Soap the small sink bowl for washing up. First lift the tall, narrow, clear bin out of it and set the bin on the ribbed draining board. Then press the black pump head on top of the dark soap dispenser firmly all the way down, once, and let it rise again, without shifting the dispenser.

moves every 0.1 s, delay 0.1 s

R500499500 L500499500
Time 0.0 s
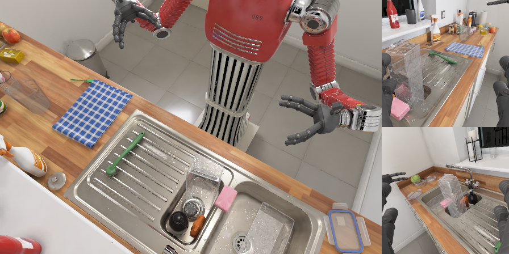C562 R454649423542507409411525461126t518426647i518574647m482574647r482426647e462713508 L579673348401512505505501600126t518574647i518426647m482426647r482574647e645715411

L496499499501499499500
L489498496502496497500
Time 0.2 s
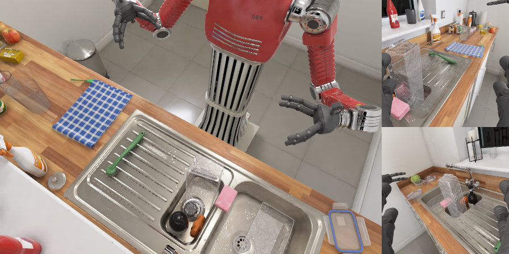C562 R454649423542507409411525461126t518426647i518574647m482574647r482426647e462713508 L579673348401513504504500600126t518574647i518426647m482426647r482574647e645715410

L480498493504493495500
L474498491505489492500
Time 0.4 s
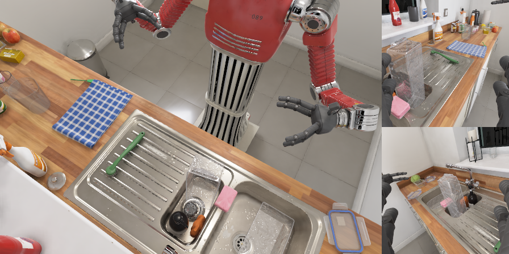C562 R454649423542507409411525461126t518426647i518574647m482574647r482426647e462713508 L575673347401516500500497600126t518574647i518426647m482426647r482574647e645714409

L470497490506487490500
L470495490507486489500
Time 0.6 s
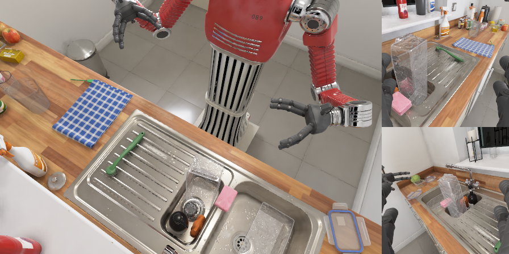C562 R454649423542507409411525461126t518426647i518574647m482574647r482426647e462713508 L569673344403523492491493599126t518574647i518426647m482426647r482574647e646713407

L471495490508485489500
L473495491507486490500
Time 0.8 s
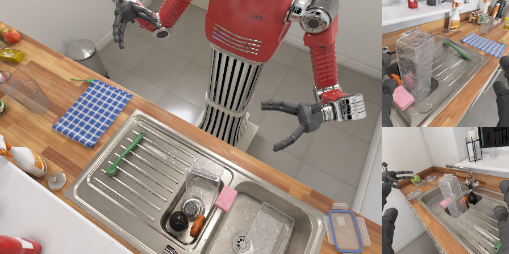C562 R454649423542507409411525461126t518426647i518574647m482574647r482426647e462713508 L563673342406532484480489597126t518574647i518426647m482426647r482574647e646711402

L474495492507486490500e494489469
L475494492507485489500e489487464
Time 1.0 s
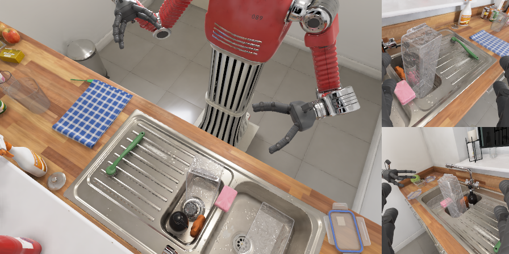C562 R454649423542507409411525461126t518426647i518574647m482574647r482426647e462713508 L557672340411540477469486594126t518574647i518426647m482426647r482574647e645709395

L476494493507485489500
L475494493507485489500
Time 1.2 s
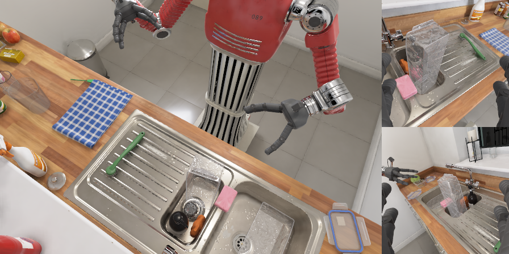C562 R454649423542507409411525461126t518426647i518574647m482574647r482426647e462713508 L552672338418548470458484589126t518574647i518426647m482426647r482574647e643706387

L476495493508486490500
L476494492508486490500
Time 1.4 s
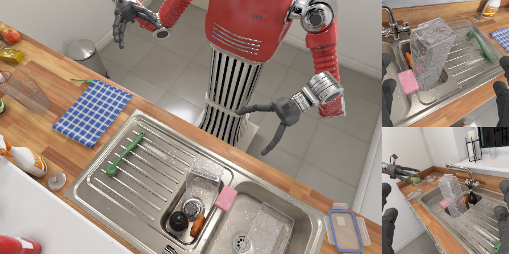C562 R454649423542507409411525461126t518426647i518574647m482574647r482426647e462713508 L547671336425556465448483584126t518574647i518426647m482426647r482574647e638702379

L476494492508486489500
L476495493507486489500
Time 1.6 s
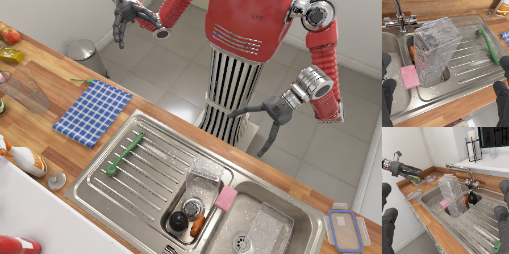C562 R454649423542507409411525461126t518426647i518574647m482574647r482426647e462713508 L542671334433563461438482577126t518574647i518426647m482426647r482574647e630697370

L475495492507486489500e464472465
L475496492507486490500e466467468
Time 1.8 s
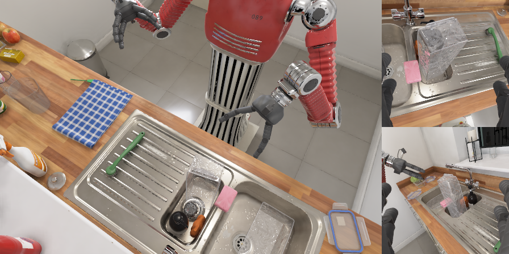C562 R454649423542507409411525461126t518426647i518574647m482574647r482426647e462713508 L537670333443570458430484569126t518574647i518426647m482426647r482574647e622692363

R501498501 L475496490507486489500e466465470
L474498491508486490500e464467476
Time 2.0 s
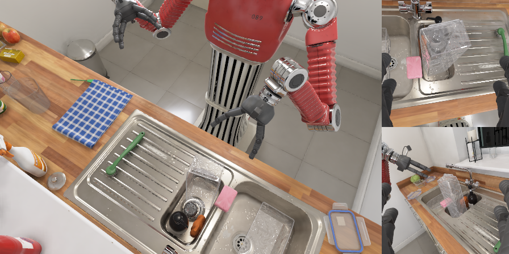C562 R454649423542507409411525461126t518426647i518574647m482574647r482426647e462713508 L532670330453577456421487560126t518574647i518426647m482426647r482574647e615685357

L473499490508486490500e465466480
L472501489507486489500e466464482
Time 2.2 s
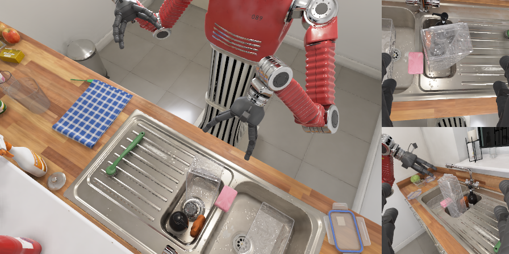C562 R454649423542507409411525461126t518426647i518574647m482574647r482426647e462713508 L527670328464582457415489551126t518574647i518426647m482426647r482574647e608678352

L473505487507487490500e469466486
L475511486507488491500e474468489
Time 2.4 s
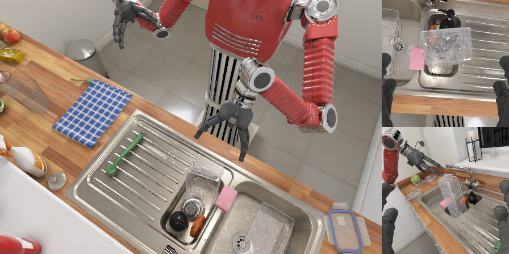C562 R454649423542507409411525461126t518426647i518574647m482574647r482426647e462713508 L521672325475587458410494542126t518574647i518426647m482426647r482574647e601670349

L481513487506490492500e483473492
L489513491504492494500e490481495
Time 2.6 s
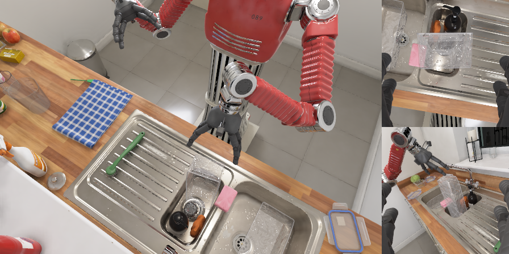C562 R454649423542507409411525461126t518426647i518574647m482574647r482426647e462713508 L517675322484590460406498535126t518574647i518426647m482426647r482574647e597664347

L496509495e497489497
Le500497499
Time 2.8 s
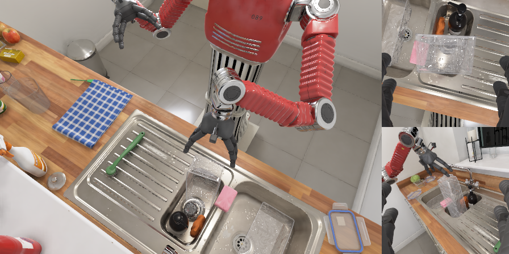C562 R454649423542507409411525461126t518426647i518574647m482574647r482426647e462713508 L516678321488591461405500531126t518574647i518426647m482426647r482574647e596662347

L501499500500500500500
hold
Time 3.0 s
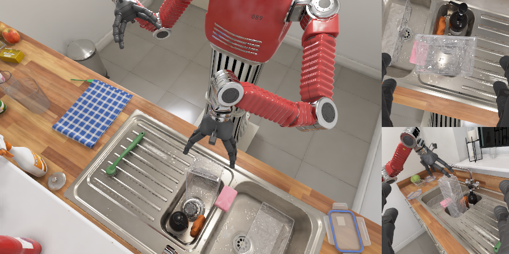C562 R454649423542507409411525461126t518426647i518574647m482574647r482426647e462713508 L516678321488591461405500531126t518574647i518426647m482426647r482574647e596662347

hold
L499504498
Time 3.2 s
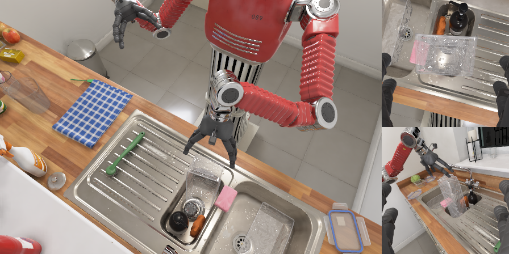C562 R454649423542507409411525461126t518426647i518574647m482574647r482426647e462713508 L516678321488591461405500531126t518574647i518426647m482426647r482574647e596662347

L499513494500501500500e508497498
L498524490500502500500e512495497
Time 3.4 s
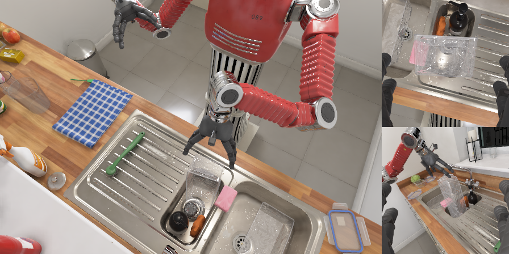C562 R454649423542507409411525461126t518426647i518574647m482574647r482426647e462713508 L515681320488591461405501531126t518574647i518426647m482426647r482574647e597661347

L497532486500503501500e513496497
L496531486500502501500e508503500
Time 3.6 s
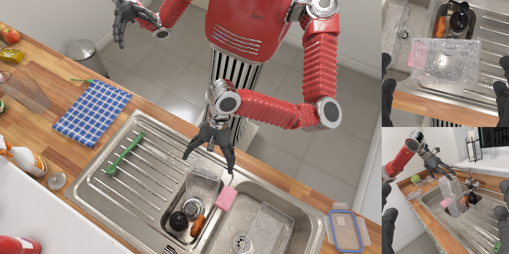C562 R454649423542507409411525461126t518426647i518574647m482574647r482426647e462713508 L514688317487591462406500533126t518574647i518426647m482426647r482574647e599661346

L497523489
L498514494
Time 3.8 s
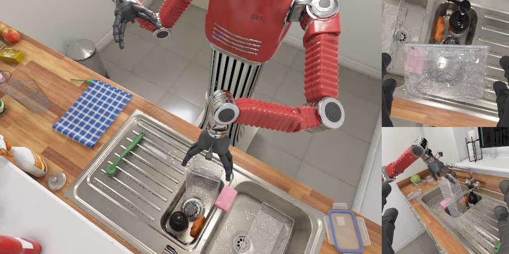C562 R454649423542507409411525461126t518426647i518574647m482574647r482426647e462713508 L514693314487591462406500533126t518574647i518426647m482426647r482574647e600662346

hold
hold
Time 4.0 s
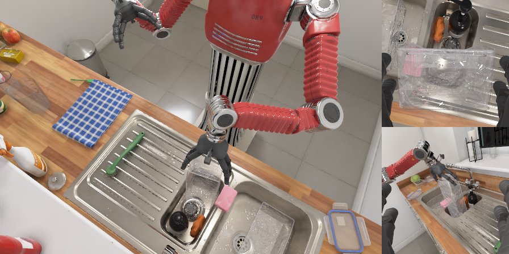C562 R454649423542507409411525461126t518426647i518574647m482574647r482426647e462713508 L514695313486591462406500534126t518574647i518426647m482426647r482574647e600662346

hold
hold
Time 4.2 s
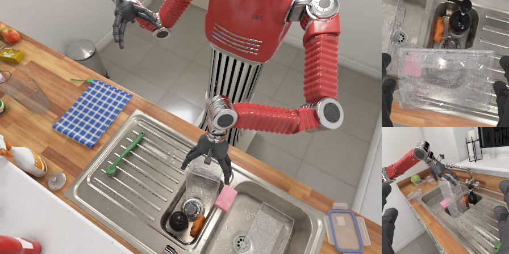C562 R454649423542507409411525461126t518426647i518574647m482574647r482426647e462713508 L514695313486591462406500534126t518574647i518426647m482426647r482574647e600662346

hold
hold
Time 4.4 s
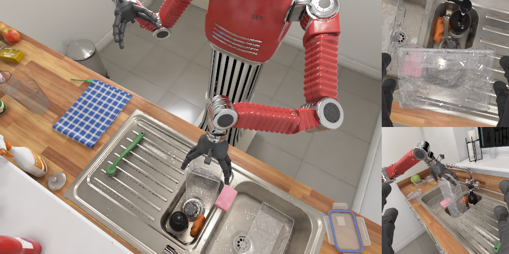C562 R454649423542507409411525461126t518426647i518574647m482574647r482426647e462713508 L514695313486591462406500534126t518574647i518426647m482426647r482574647e600662346

L501497501
hold
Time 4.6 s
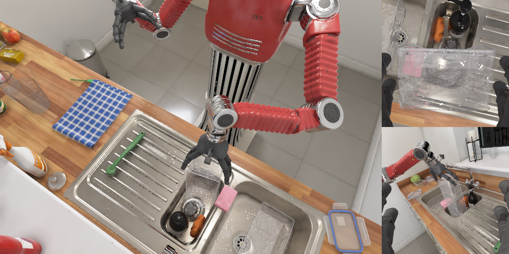C562 R454649423542507409411525461126t518426647i518574647m482574647r482426647e462713508 L514695313486591462406500534126t518574647i518426647m482426647r482574647e600662346

hold
hold
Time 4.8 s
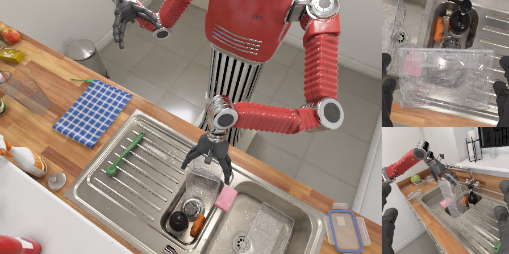C562 R454649423542507409411525461126t518426647i518574647m482574647r482426647e462713508 L514695313486591462406500534126t518574647i518426647m482426647r482574647e600662346

Lt500498500i500502500m500502500r500498500
L500499500t500495500i500505500m500505500r500495500
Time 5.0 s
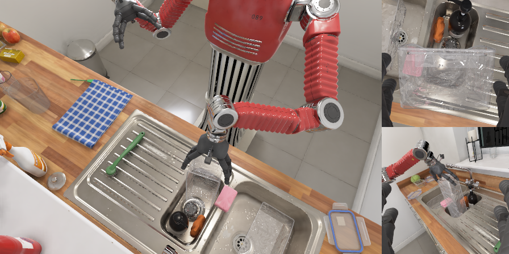C562 R454649423542507409411525461126t518426647i518574647m482574647r482426647e462713508 L514695313486591462406500534126t518573647i518427647m482427647r482573647e600662346

Lt500492500i500508500m500508500r500492500
Lt500490500i500510500m500510500r500490500
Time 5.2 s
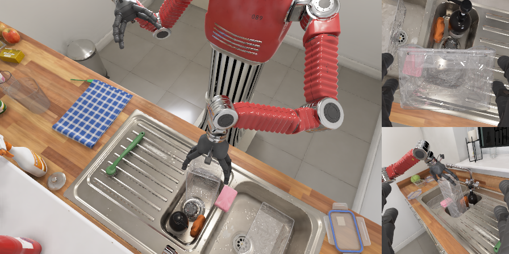C562 R454649423542507409411525461126t518426647i518574647m482574647r482426647e462713508 L514695313486591462406500534121t518569647i518431647m482431647r482569647e600662346

Lt500490500i500510500m500510500r500490500
Lt500492500i500509500m500509500r500491500
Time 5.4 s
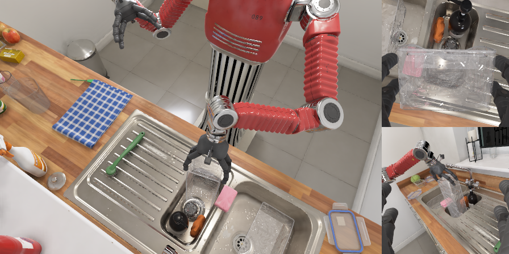C562 R454649423542507409411525461126t518426647i518574647m482574647r482426647e462713508 L514695313486591462406500534108t518562647i518438647m482438647r482562647e600662346

Lt500502500i500499500m500504500r500496500
Lt500500501i500508501m500507501r500493501
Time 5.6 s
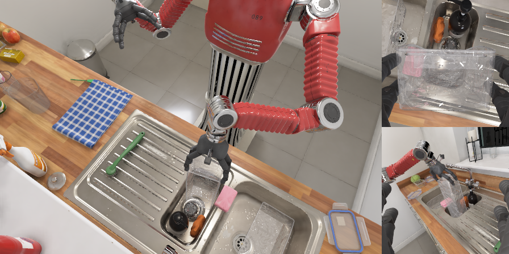C562 R454649423542507409411525461126t518426647i518574647m482574647r482426647e462713508 L514695313486591462406500534108t518562647i518438646m482440647r482561647e600662346

Lt500487503i500526502m500524502r500476502
L501497501t500475502i500542498m500540498r500459498
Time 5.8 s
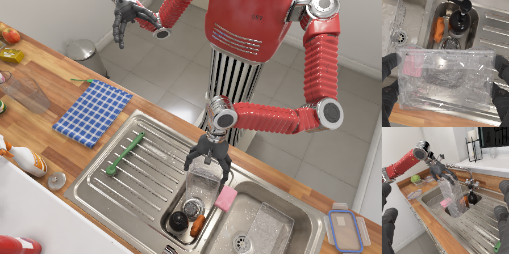C562 R454649423542507409411525461126t518426647i518574647m482574647r482426647e462713508 L514695313486591462406500534106t518562647i518440647m482441647r482560647e600662346

L501488501t500472501i500544497m500543497r500454497
L500476501
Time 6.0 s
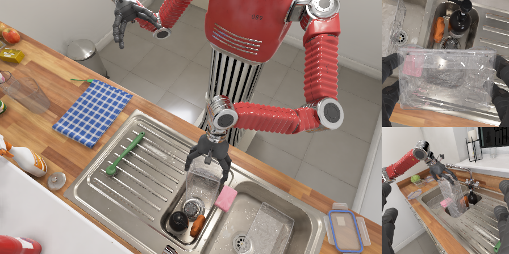C562 R454649423542507409411525461126t518426647i518574647m482574647r482426647e462713508 L514694313486591462406500534104t518561648i518441647m482442647r482560647e600662346

L500459501
L500448501
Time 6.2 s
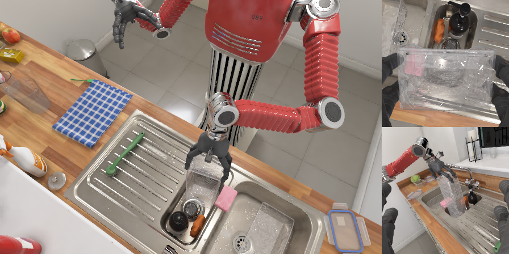C562 R454649423542507409411525461126t518426647i518574647m482574647r482426647e462713508 L514687313486591462406500534104t518561648i518441647m482442647r482559647e599658345

L500443501e494461493
L500445501e498452493
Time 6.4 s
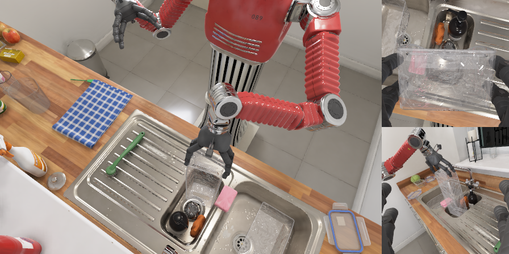C562 R454649423542507409411525461126t518426647i518574647m482574647r482426647e462713508 L513675313486591462406500534104t518561648i518441647m482442647r482559647e598651344

L501456500e500459495
Re499501500 L501470501e499474498
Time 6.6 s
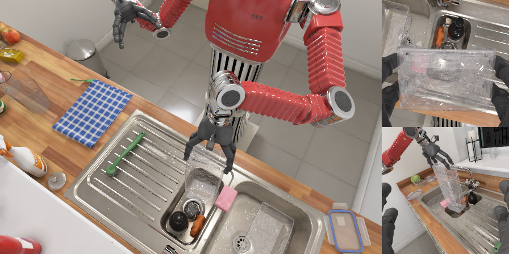C562 R454649423542507409411525461126t518426647i518574647m482574647r482426647e462713508 L514666313486591461406500534104t518561648i518441647m482442647r482559647e598642343

L501483501e499488500
Re502498500 Le500493500
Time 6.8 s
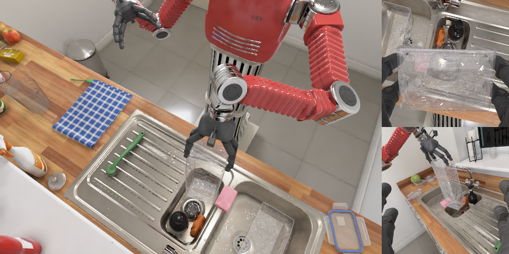C562 R454649423542507409411525461126t518426647i518574647m482574647r482426647e463712508 L514662313486591462406500534104t518561648i518441647m482442647r482559647e598639343

hold
hold
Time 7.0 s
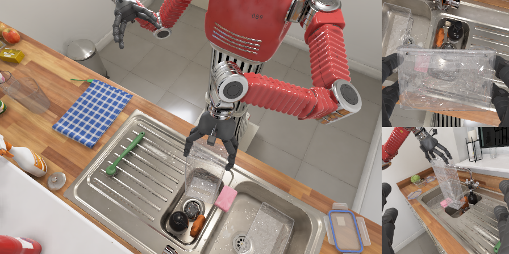C562 R454649423542507409411526461126t518426647i518574647m482574647r482426647e463713508 L514663313486591462406500534104t518561648i518441647m482442647r482559647e598639343

L491495505500502500500
L483495510500505500500
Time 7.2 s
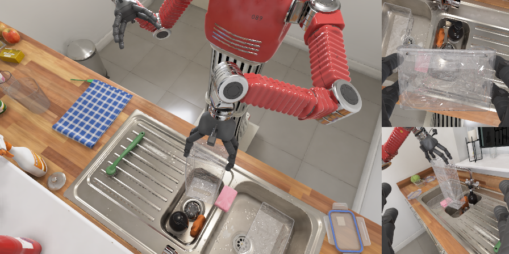C562 R454649423542507409411525461126t518426647i518574647m482574647r482426647e462713508 L513662314486591462406500534104t518561648i518441647m482442647r482559647e597638343

L475494515500511500500
L471494517500515500500
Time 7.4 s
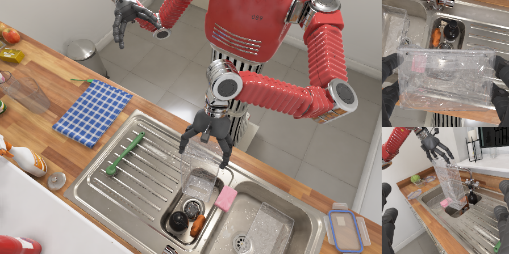C562 R454649423542507409411525461126t518426647i518574647m482574647r482426647e462713508 L507662317484591463409500541104t518561648i518441647m482442647r482559647e593638343

L470494518500518500500
L472495517500519501500
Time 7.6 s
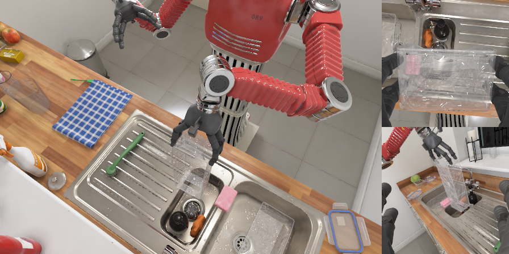C562 R454649423542507409411525461126t518426647i518574647m482574647r482426647e462713508 L501661320479592465415500552104t518561648i518441647m482442647r482559647e589637344

L473495516500520501500
L474496515500520500500
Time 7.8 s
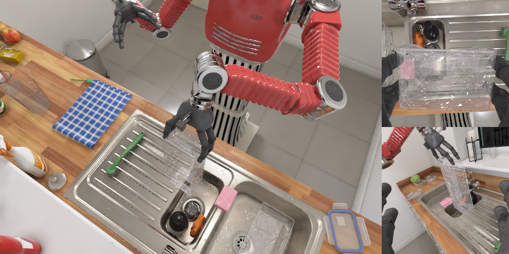C562 R454649423542507409411525461126t518426647i518574647m482574647r482426647e462713508 L495661323474591469423500564104t518561648i518441647m482442647r482559647e586637345

L473496515499519500500
L473498515500519501500
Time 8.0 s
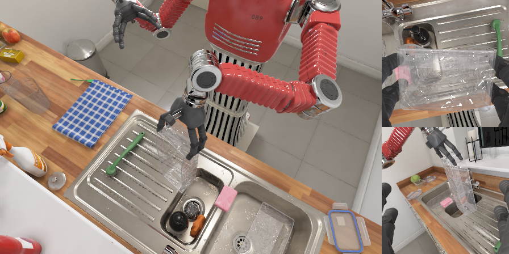C562 R454649423542507409411525461126t518426647i518574647m482574647r482426647e462713508 L489660326470591472433500574104t518561648i518441647m482442647r482559647e583636346

L473499516500520501500
L473500516500520500500
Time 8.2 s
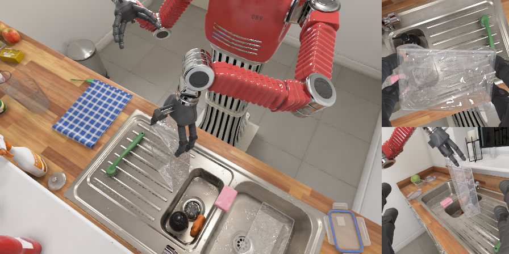C562 R454649423542507409411525461126t518426647i518574647m482574647r482426647e462713508 L483661330466591477444500583104t518561648i518441647m482442647r482559647e579636347

L469501517500519500500
L468503518500518500500
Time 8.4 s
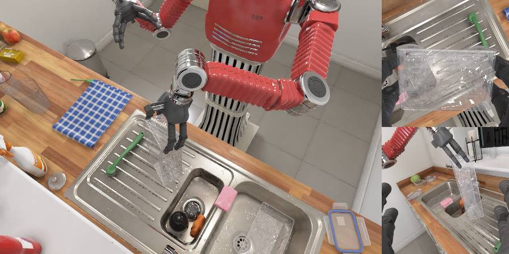C562 R454649423542507409411525461126t518426647i518574647m482574647r482426647e462713508 L477661333464592482456500590104t518561648i518441647m482442647r482559647e575636349

L471509517500513501500
L478515514500508501500
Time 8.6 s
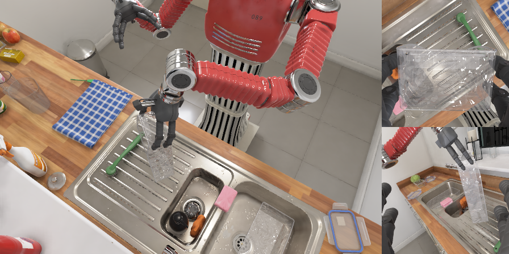C562 R454649423542507409411526461126t518426647i518574647m482574647r482426647e462713508 L470663337462591486466500594104t518561648i518441647m482442647r482559647e570636351

L489515508
L496511503
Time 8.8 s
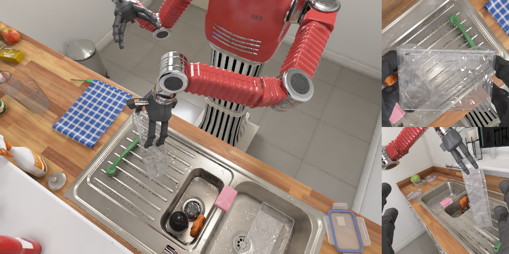C562 R454649423542507409411526461126t518426647i518574647m482574647r482426647e462713508 L467667338461591488469500595104t518561648i518441647m482442647r482559647e568638352

L500504501
L501500501
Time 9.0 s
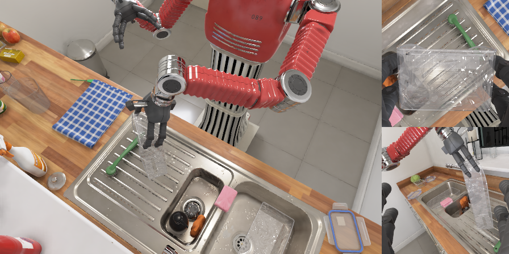C562 R454649423542507409411525461126t518426647i518574647m482574647r482426647e462713508 L467669338461591487469500595104t518561648i518441647m482442647r482559647e568639352

hold
hold
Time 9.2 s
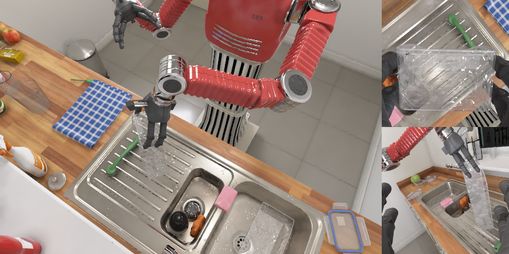C562 R454649423542507409411525461126t518426647i518574647m482574647r482426647e462713508 L467669339461591487469500595104t518561648i518441647m482442647r482559647e568639352

Lt500487502i500523501m500522501r500477501
Lt500499500i500500501m500500501r500500501
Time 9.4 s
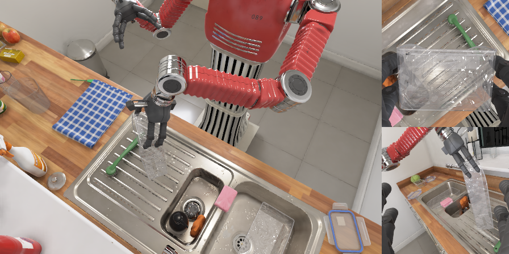C562 R454649423542507409411525461126t518426647i518574647m482574647r482426647e462713508 L467669339461591487469500595104t518561648i518441647m482442647r482559647e568639352

L501498500t500501500i500499500m500499500r500501500
hold
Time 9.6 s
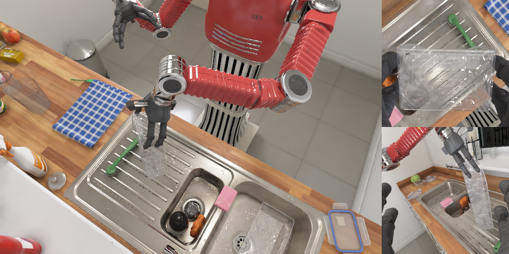C562 R454649423542507409411525461126t518426647i518574647m482574647r482426647e462713508 L467669339461591487468500595108t518563647i518439647m482440647r482561647e568639352

Lt500501500i500501500m500501500r500501500
L501497501i500499500m500499500
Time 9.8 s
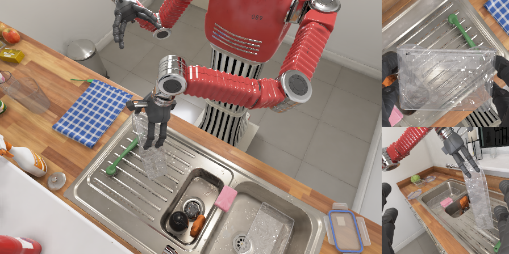C562 R454649423542507409411525461126t518426647i518574647m482574647r482426647e462713508 L467669338461591487468500595109t518564647i518439647m482440647r482562647e568639352

L504490502t500504500i500495500m500495500r500504500
L508480503t500508500i500491500m500491500r500507500
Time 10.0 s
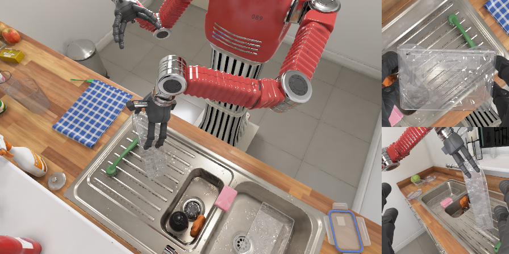C562 R454649423542507409411526461126t518426647i518574647m482574647r482426647e462713508 L467668339461591487468500595112t518565647i518437647m482438647r482563647e568639352

L513468505t500509499i500489500m500489500r500510500
L518460504m500491500e508485496
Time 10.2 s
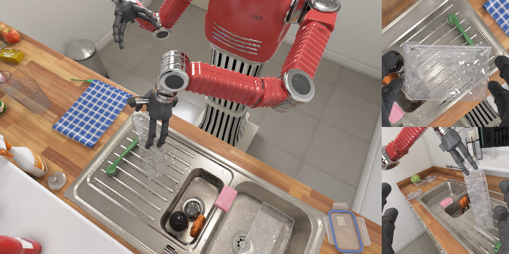C562 R454649423542507409411525461126t518426647i518574647m482574647r482426647e462713508 L470662339461591487468500595126t518572647i518429647m482431647r482570647e570636351

L525459494r500504500
L530466482500499500500t500501500m500499500
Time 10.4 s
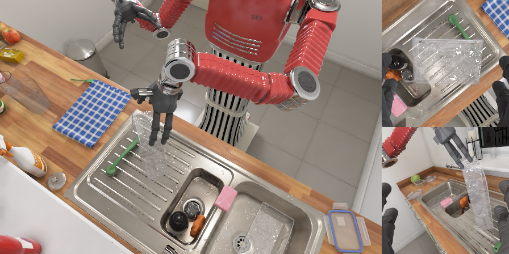C562 R454649423542507409411525461126t518426647i518574647m482574647r482426647e462713508 L474654339461591487468500595126t518574646i518426647m482426647r482574647e572633350

L533479468501496501500
L533492460501493503500
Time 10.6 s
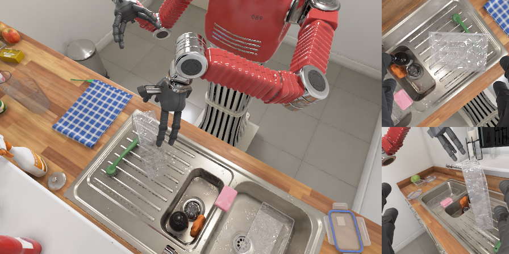C562 R454649423542507409411525461126t518426647i518574647m482574647r482426647e462713508 L481649333460591486466499594126t518574646i518426647m482426647r482574647e578631348

L531503456502491504500
L528508455502490504500
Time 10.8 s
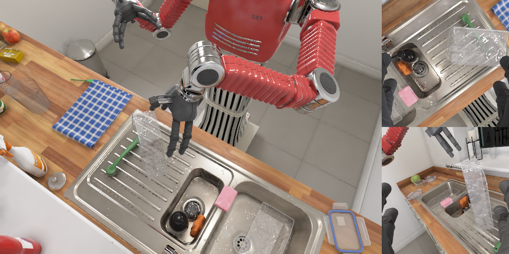C562 R454649423542507409411525461126t518426647i518574647m482574647r482426647e462713508 L487649323459590485460497592126t518574646i518426647m482426647r482574647e584632346

L525516456502489505500
L521524458501488505500
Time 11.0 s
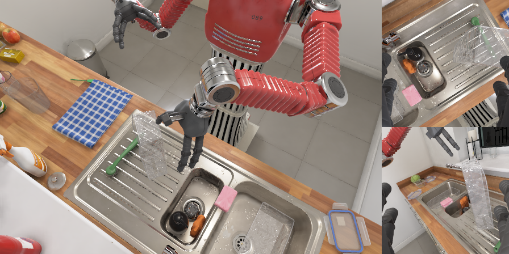C562 R454649423542507409411525461126t518426647i518574647m482574647r482426647e462713508 L493653314457589483454494588126t518574646i518426647m482426647r482574647e589635344

L516532462501488505500
L510538466502488505500
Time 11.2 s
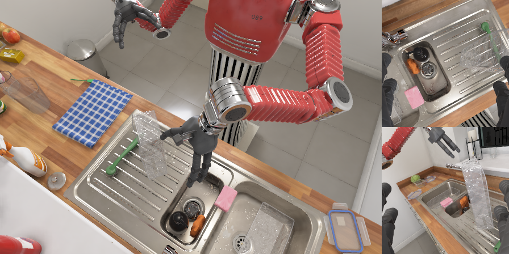C562 R454649423542507409411525461126t518426647i518574647m482574647r482426647e462713508 L496659306455587480447492584126t518574646i518426647m482426647r482574647e593639343

L504544472502488506500
L499545477501488506500
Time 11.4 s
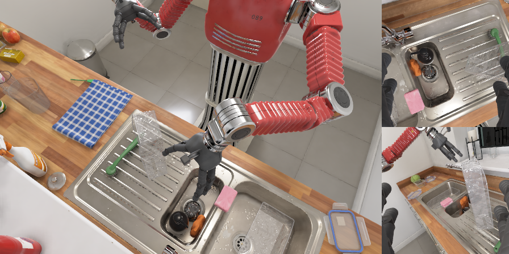C562 R454649423542507409411525461126t518426647i518574647m482574647r482426647e462713508 L497669299454586478440488579126t518574646i518426647m482426647r482574647e595644343

L496548481501488505500
L494550483501489505500
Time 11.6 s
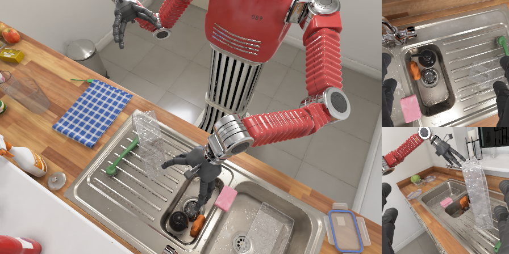C562 R454649423542507409411525461126t518426647i518574647m482574647r482426647e462713508 L496679294453585475434484573126t518574646i518426647m482426647r482574647e595650344

L492549485501490505500
L493548486501491504500
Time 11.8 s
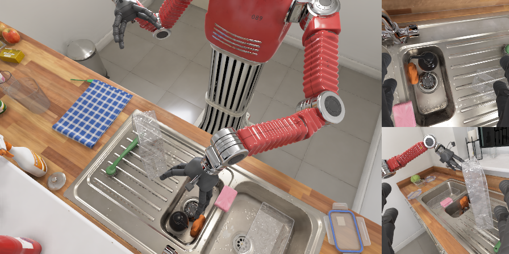C562 R454649423542507409411525461126t518426647i518574647m482574647r482426647e462713508 L494690291452583473429481568126t518574646i518426647m482426647r482574647e594655345

L493546486501492503500
L494543487501494503500
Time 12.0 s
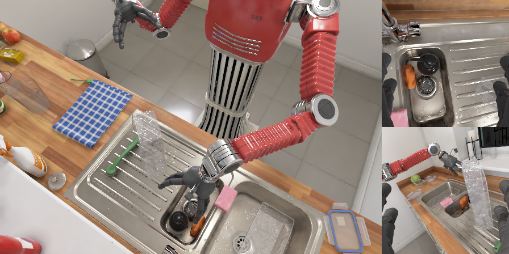C562 R454649423542507409411525461126t518426647i518574647m482574647r482426647e462713508 L493700288452583471426479563126t518574646i518426647m482426647r482574647e592659347

L495531490
L497522494
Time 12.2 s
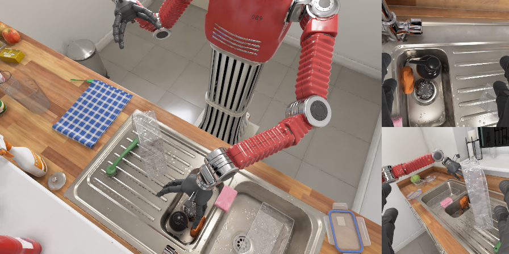C562 R454649423542507409411525461126t518426647i518574647m482574647r482426647e462713508 L492708285451582470424477561126t518574646i518426647m482426647r482574647e589662348

L499509497499499500500
L500502500
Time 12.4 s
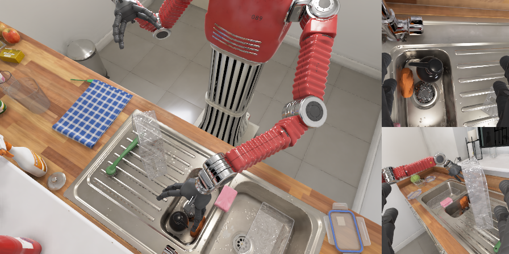C562 R454649423542507409411525461126t518426647i518574647m482574647r482426647e462713508 L491711285451582470424477561126t518574646i518426647m482426647r482574647e588663349

hold
hold
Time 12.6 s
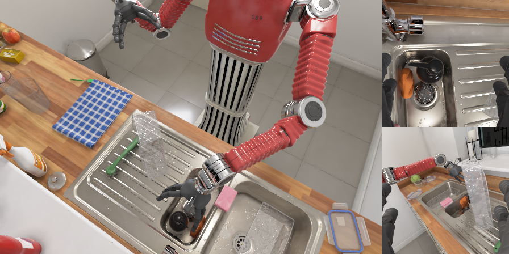C562 R454649423542507409411525461126t518426647i518574647m482574647r482426647e462713508 L491711285451582469424478561126t518574646i518426647m482426647r482574647e588663349

Lt500499501
Lt500482507i500509504m500509504r500491504
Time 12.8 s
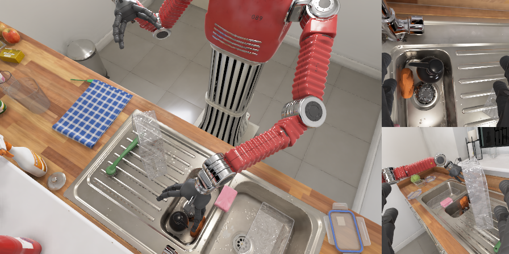C562 R454649423542507409411525461126t518426647i518574647m482574647r482426647e462713508 L491711284451582469424478561126t518574647i518426647m482426647r482574647e588663349

Lt500450510i500528509m500528509r500473509
Lt500421501i500550509m500550509r500451510
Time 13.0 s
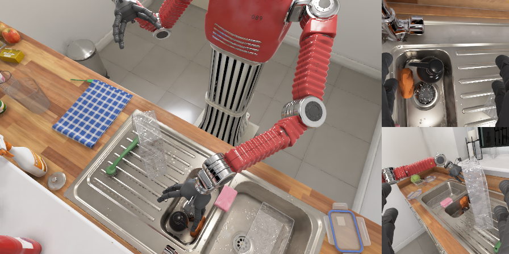C562 R454649423542507409411525461126t518426647i518574647m482574647r482426647e462713508 L491711284451582469424478561102t518553654i518435651m482435651r482565651e588663349

Lt500408478i500548506m500548506r500450506
Li500540500m500540500r500459500
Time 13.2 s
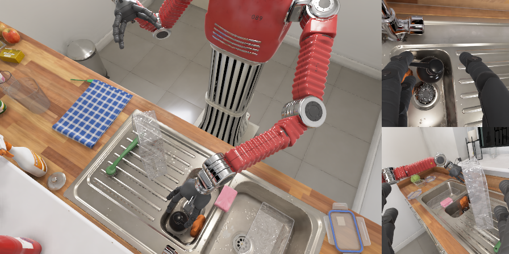C562 R454649423542507409411525461126t518426647i518574647m482574647r482426647e462713508 L491711284451582469424478561010t518493651i518468657m482468657r482533657e588663349

Lt500469483r500476498
Lt500483488i500513499m500508499r500493499
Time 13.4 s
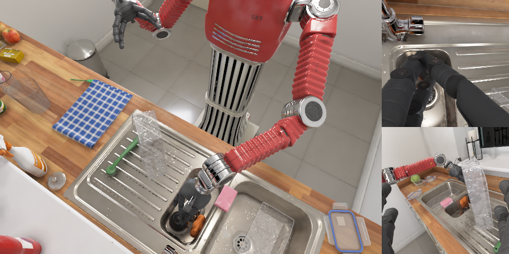C562 R454649423542507409411525461126t518426647i518574647m482574647r482426647e462713508 L491711284451582469424478561000t518478644i518469658m482487656r482513656e588663349

Lt498489493i500520496m500503497r500497497
Lt492500498i500526484m500506486r500495486
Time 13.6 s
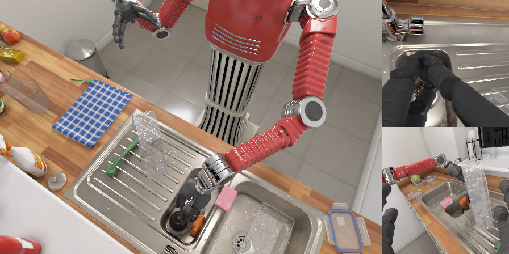C562 R454649423542507409411525461126t518426647i518574647m482574647r482426647e462713508 L491711284451582469424478561000t518476643i518467657m482489655r482511655e588663349

Lt487514503i500526465m500507467r500495467
Lt485522504i500521455m500498459r500503458
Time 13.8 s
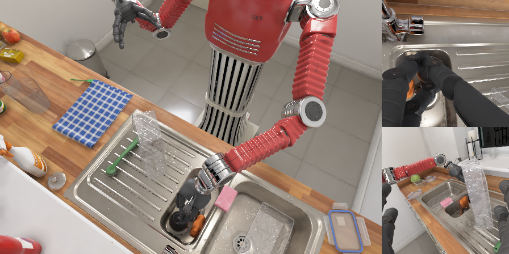C562 R454649423542507409411525461126t518426647i518574647m482574647r482426647e462713508 L491711284451582469424478561000t511480644i518475649m482494642r482506642e588663349

Lt490518503i500514460m500495467
Lt496511502r500502485
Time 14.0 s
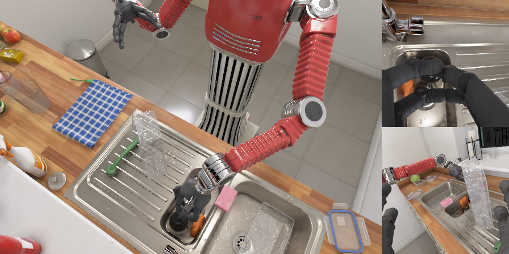C562 R454649423542507409411525461126t518426647i518574647m482574647r482426647e462713508 L491711284451582469424478561000t502496647i518492615m482493615r482508614e588663349

Lt498504499m500496494r500503497
Li500498498m500498498r500502497
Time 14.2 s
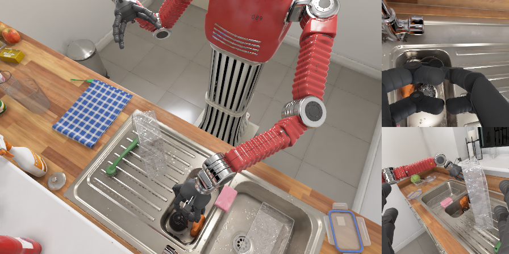C562 R454649423542507409411525461126t518426647i518574647m482574647r482426647e462713508 L491711284451582469424478561000t501500648i518490609m482490609r482510611e588663349

L500499500
L499505497
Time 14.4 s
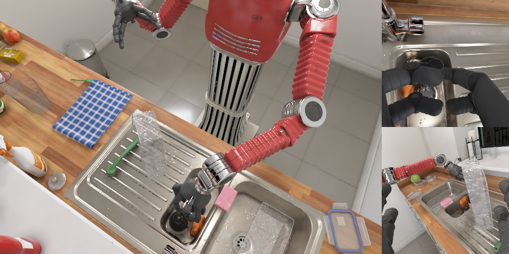C562 R454649423542507409411525461126t518426647i518574647m482574647r482426647e462713508 L491711284451582469424478561000t500500646i518489608m482489609r482511609e588663349

L497513493
L497521492
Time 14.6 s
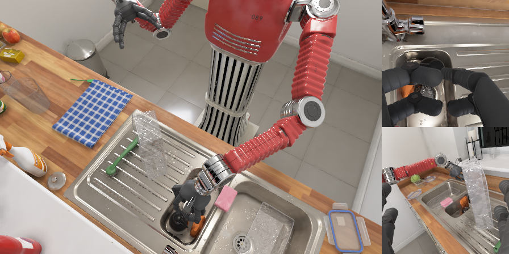C562 R454649423542507409411525461126t518426647i518574647m482574647r482426647e462713508 L491714283452582469424478561000t500500646i518489608m482489609r482511608e586664349

L498523494
L500521497
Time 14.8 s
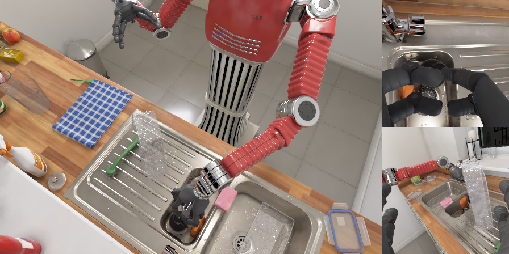C562 R454649423542507409411525461126t518426647i518574647m482574647r482426647e462713508 L490719281451582469424478561000t500500646i518489608m482489608r482511608e583665351

L500516500
L500512501
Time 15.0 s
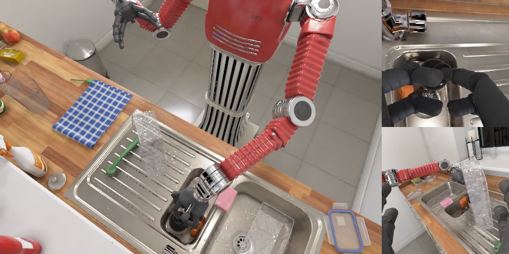C562 R454649423542507409411525461126t518426647i518574647m482574647r482426647e462713508 L490723281451582469424478561000t500500646i518489608m482489608r482511608e582666352

L501513501
L501514501
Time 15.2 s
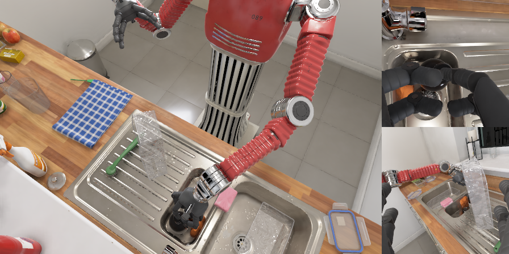C562 R454649423542507409411525461126t518426647i518574647m482574647r482426647e462713508 L490724281451581469424478561000t501499646i518489608m482489608r482511608e581667352

L501515500t499501501
L502512500
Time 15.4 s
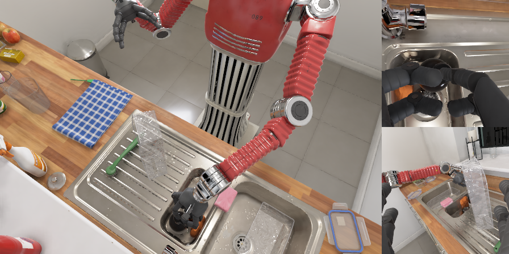C562 R454649423542507409411525461126t518426647i518574647m482574647r482426647e462713508 L490726281451581469424477561000t500498645i518489608m482489608r482511608e580667353

L503510500
Lt499503502
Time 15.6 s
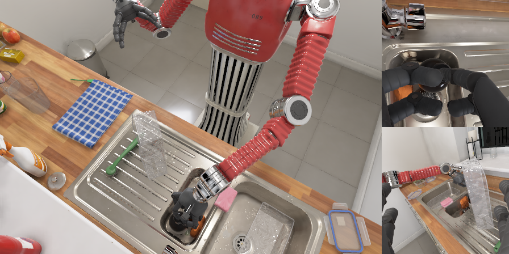C562 R454649423542507409411525461126t518426647i518574647m482574647r482426647e462713508 L490726281450581468424477561000t500498645i518489608m482489609r482511608e580668353

hold
Lt499504503
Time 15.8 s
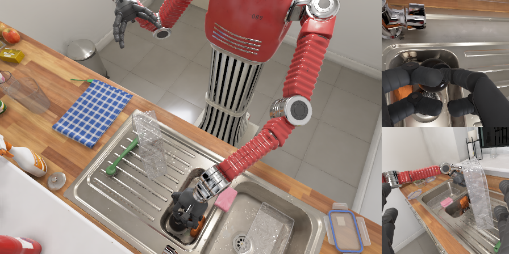C562 R455649423542507409411525461126t518426647i518574647m482574647r482426647e462713508 L490726281450581468424477561000t500498646i518489608m482489608r482511608e580668353

hold
hold
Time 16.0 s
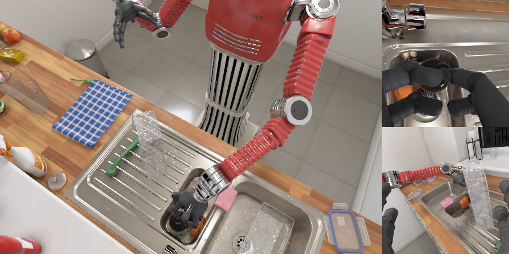C562 R455649423542507409411525461126t518426647i518574647m482574647r482426647e462713508 L490726281450581468424477561000t500498646i518489608m482489608r482511608e580668353

Lt500505502
hold
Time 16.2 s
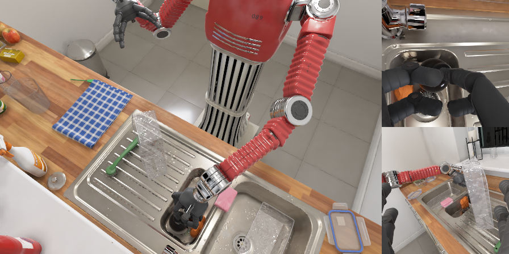C562 R455649423542507409411525461126t518426647i518574647m482574647r482426647e462713508 L490726281450581468424477561000t500498647i518489608m482489608r482511608e581668353

Lt500505502
L501511500t499505502
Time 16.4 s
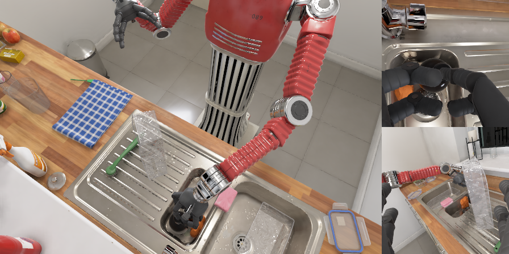C562 R455649423542507409411525461126t518426647i518574647m482574647r482426647e462713508 L490726281450581468424477561000t500499646i518489608m482489608r482511608e581668353

L501508500t499506502
L501501500
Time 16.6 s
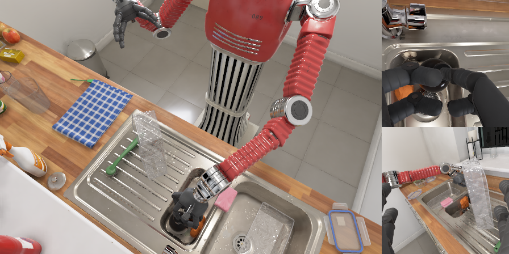C562 R455649423542507409411525461126t518426647i518574647m482574647r482426647e462713508 L490726281451581468424477561000t500499646i518489608m482489608r482511608e580668353

L501492500
L501485501
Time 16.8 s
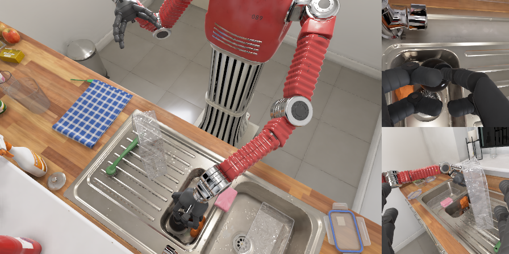C562 R454649423542507409411525461126t518426647i518574647m482574647r482426647e462713508 L490724281451581469424478561000t500500647i518489608m482489608r482511608e581667352

L502478502e506496497
L504467504t500503502
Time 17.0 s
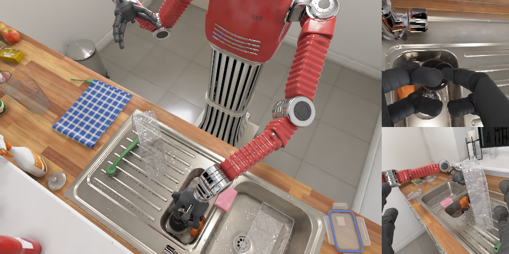C562 R454649423542507409411525461126t518426647i518574647m482574647r482426647e462713508 L490720281452582469424478561000t500504648i518489608m482489608r482511608e583666351

L512459507t500498500
L525457514t500496498
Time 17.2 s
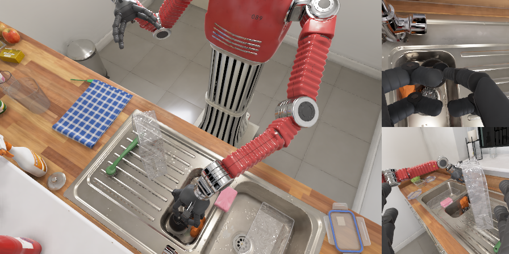C562 R454649423542507409411526461126t518426647i518574647m482574647r482426647e462713508 L492712282451582469424478561000t500504649i518489608m482489608r482511608e587664349

L535461519
L538466521
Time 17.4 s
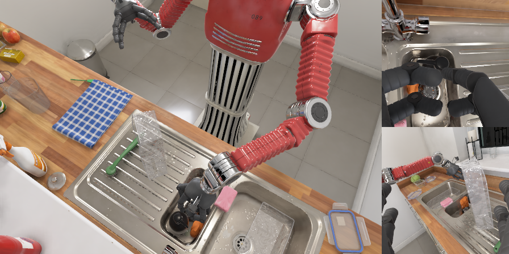C562 R454649423542507409411526461126t518426647i518574647m482574647r482426647e462713508 L499704286451581468424478561000t500501647i518489608m482489608r482511608e598663347

L533472519
L524479515
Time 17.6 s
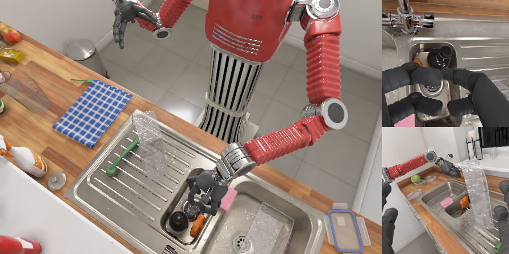C562 R454649423542507409411525461126t518426647i518574647m482574647r482426647e462713508 L506699290451581468424478561000t500501647i518489608m482489608r482511608e607662346

L515486509
L507493504
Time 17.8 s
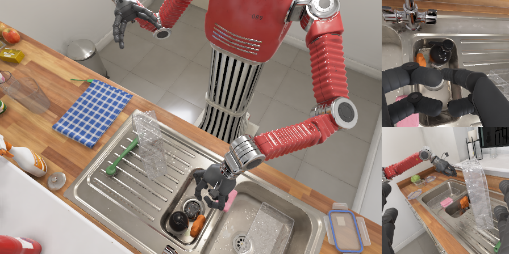C562 R454649423542507409411525461126t518426647i518574647m482574647r482426647e462713508 L510696292451581468424478561000t500501647i518489608m482489608r482511608e611661346

hold
L500498501
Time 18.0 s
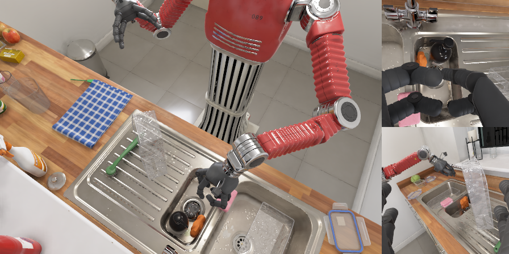C562 R454649423542507409411525461126t518426647i518574647m482574647r482426647e462713508 L510695292451582469424478561000t500501647i518489608m482489608r482511608e612661346

hold
Lt501502501i500499503m500499503r500501503
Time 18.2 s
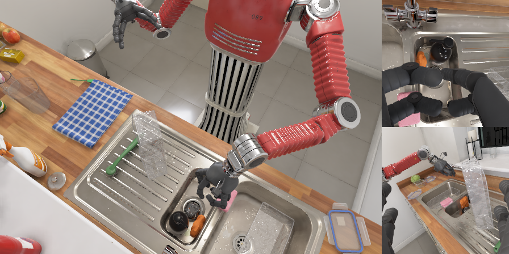C562 R454649423542507409411525461126t518426647i518574647m482574647r482426647e462713508 L510695292451582469424478561000t500501647i518489608m482489608r482511608e612661346

Lt505519506i500492519m500492519r500508519
Lt510542507i500470536m500469536r500530536
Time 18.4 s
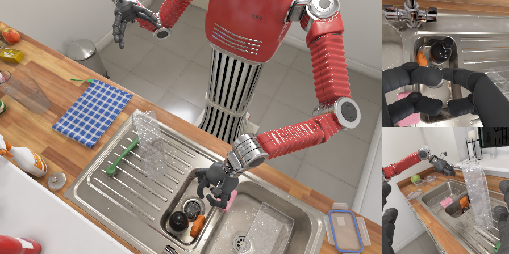C562 R454649423542507409411525461126t518426647i518574647m482574647r482426647e463713508 L510695292451582469424478561003t501506649i518487614m482487615r482513614e612661346

Lt514559501i500447533m500447533r500553533
Lt511548496i500451518m500451518r500549518
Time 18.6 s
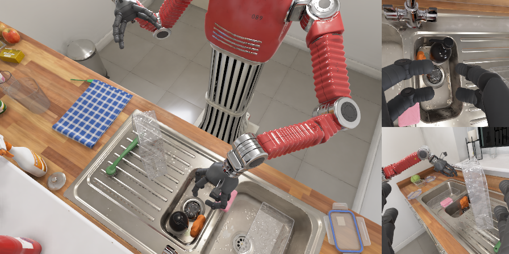C562 R454649423542507409411525461126t518426647i518574647m482574647r482426647e463713508 L510695292451582469424478561065t509541654i518461644m482460644r482539644e612661346

Lt506532493
Lt505515495i500485498m500485498r500515498
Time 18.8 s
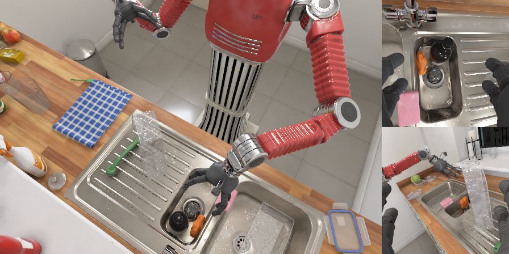C562 R454649423542507409411525461126t518426647i518574647m482574647r482426647e463713508 L510695292451582469424478561118t515567649i518433648m482433648r482567648e612661346

Li500493499r500507499
hold
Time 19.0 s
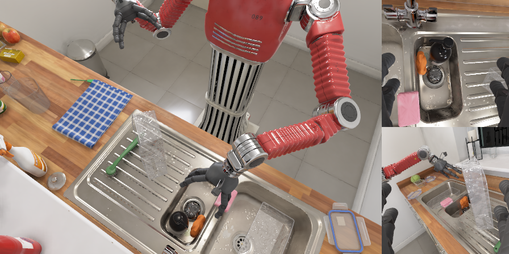C562 R454649423542507409411525461126t518426647i518574647m482574647r482426647e463713508 L510695292451582469424478561126t518573647i518428647m482428647r482572646e612661346

Lr500502500
Lm500499500
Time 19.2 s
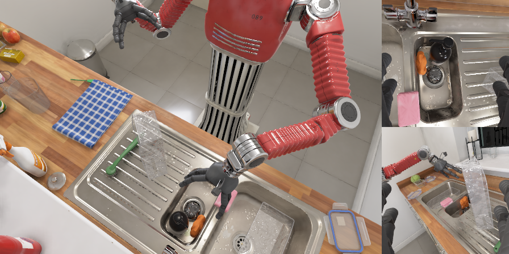C562 R454649423542507409411525461126t518426647i518574647m482574647r482426647e463713508 L510695292451582469424478561126t518574646i518426647m482427646r482574646e612661346

hold
hold
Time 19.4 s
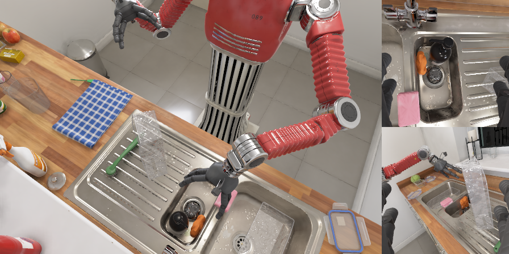C562 R454649423542507409411525461126t518426647i518574647m482574647r482426647e463713508 L510695292451582469424478561126t518574646i518426647m482426646r482574646e612661346

hold
hold
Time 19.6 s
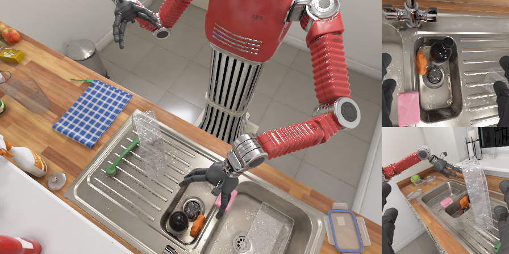C562 R454649423542507409411525461126t518426647i518574647m482574647r482426647e463713508 L510695292451582469424478561126t518574646i518426647m482426646r482574646e612661346

hold
hold
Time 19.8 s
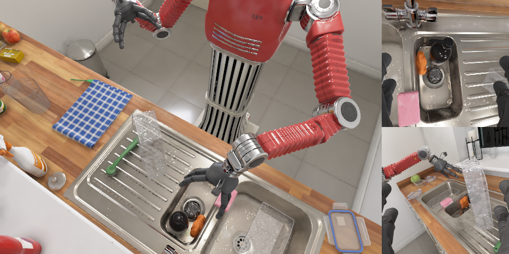C562 R454649423542507409411525461126t518426647i518574647m482574647r482426647e463713508 L510695292451582469424478561126t518574646i518426647m482426646r482574646e612661346

hold
hold
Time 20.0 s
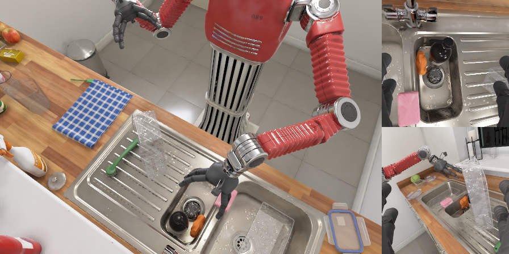C562 R454649423542507409411525461126t518426647i518574647m482574647r482426647e463713508 L510695292451582469424478561126t518574646i518426647m482426646r482574646e612661346

hold
hold
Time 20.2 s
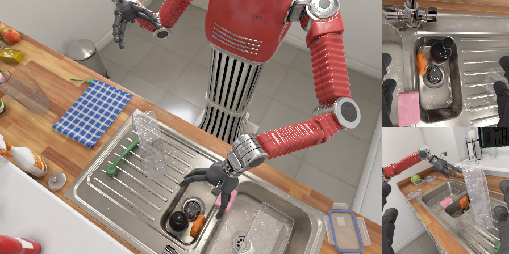C562 R454649423542507409411525461126t518426647i518574647m482574647r482426647e463713508 L510695292451582469424478561126t518574646i518426647m482426646r482574646e612661346

done
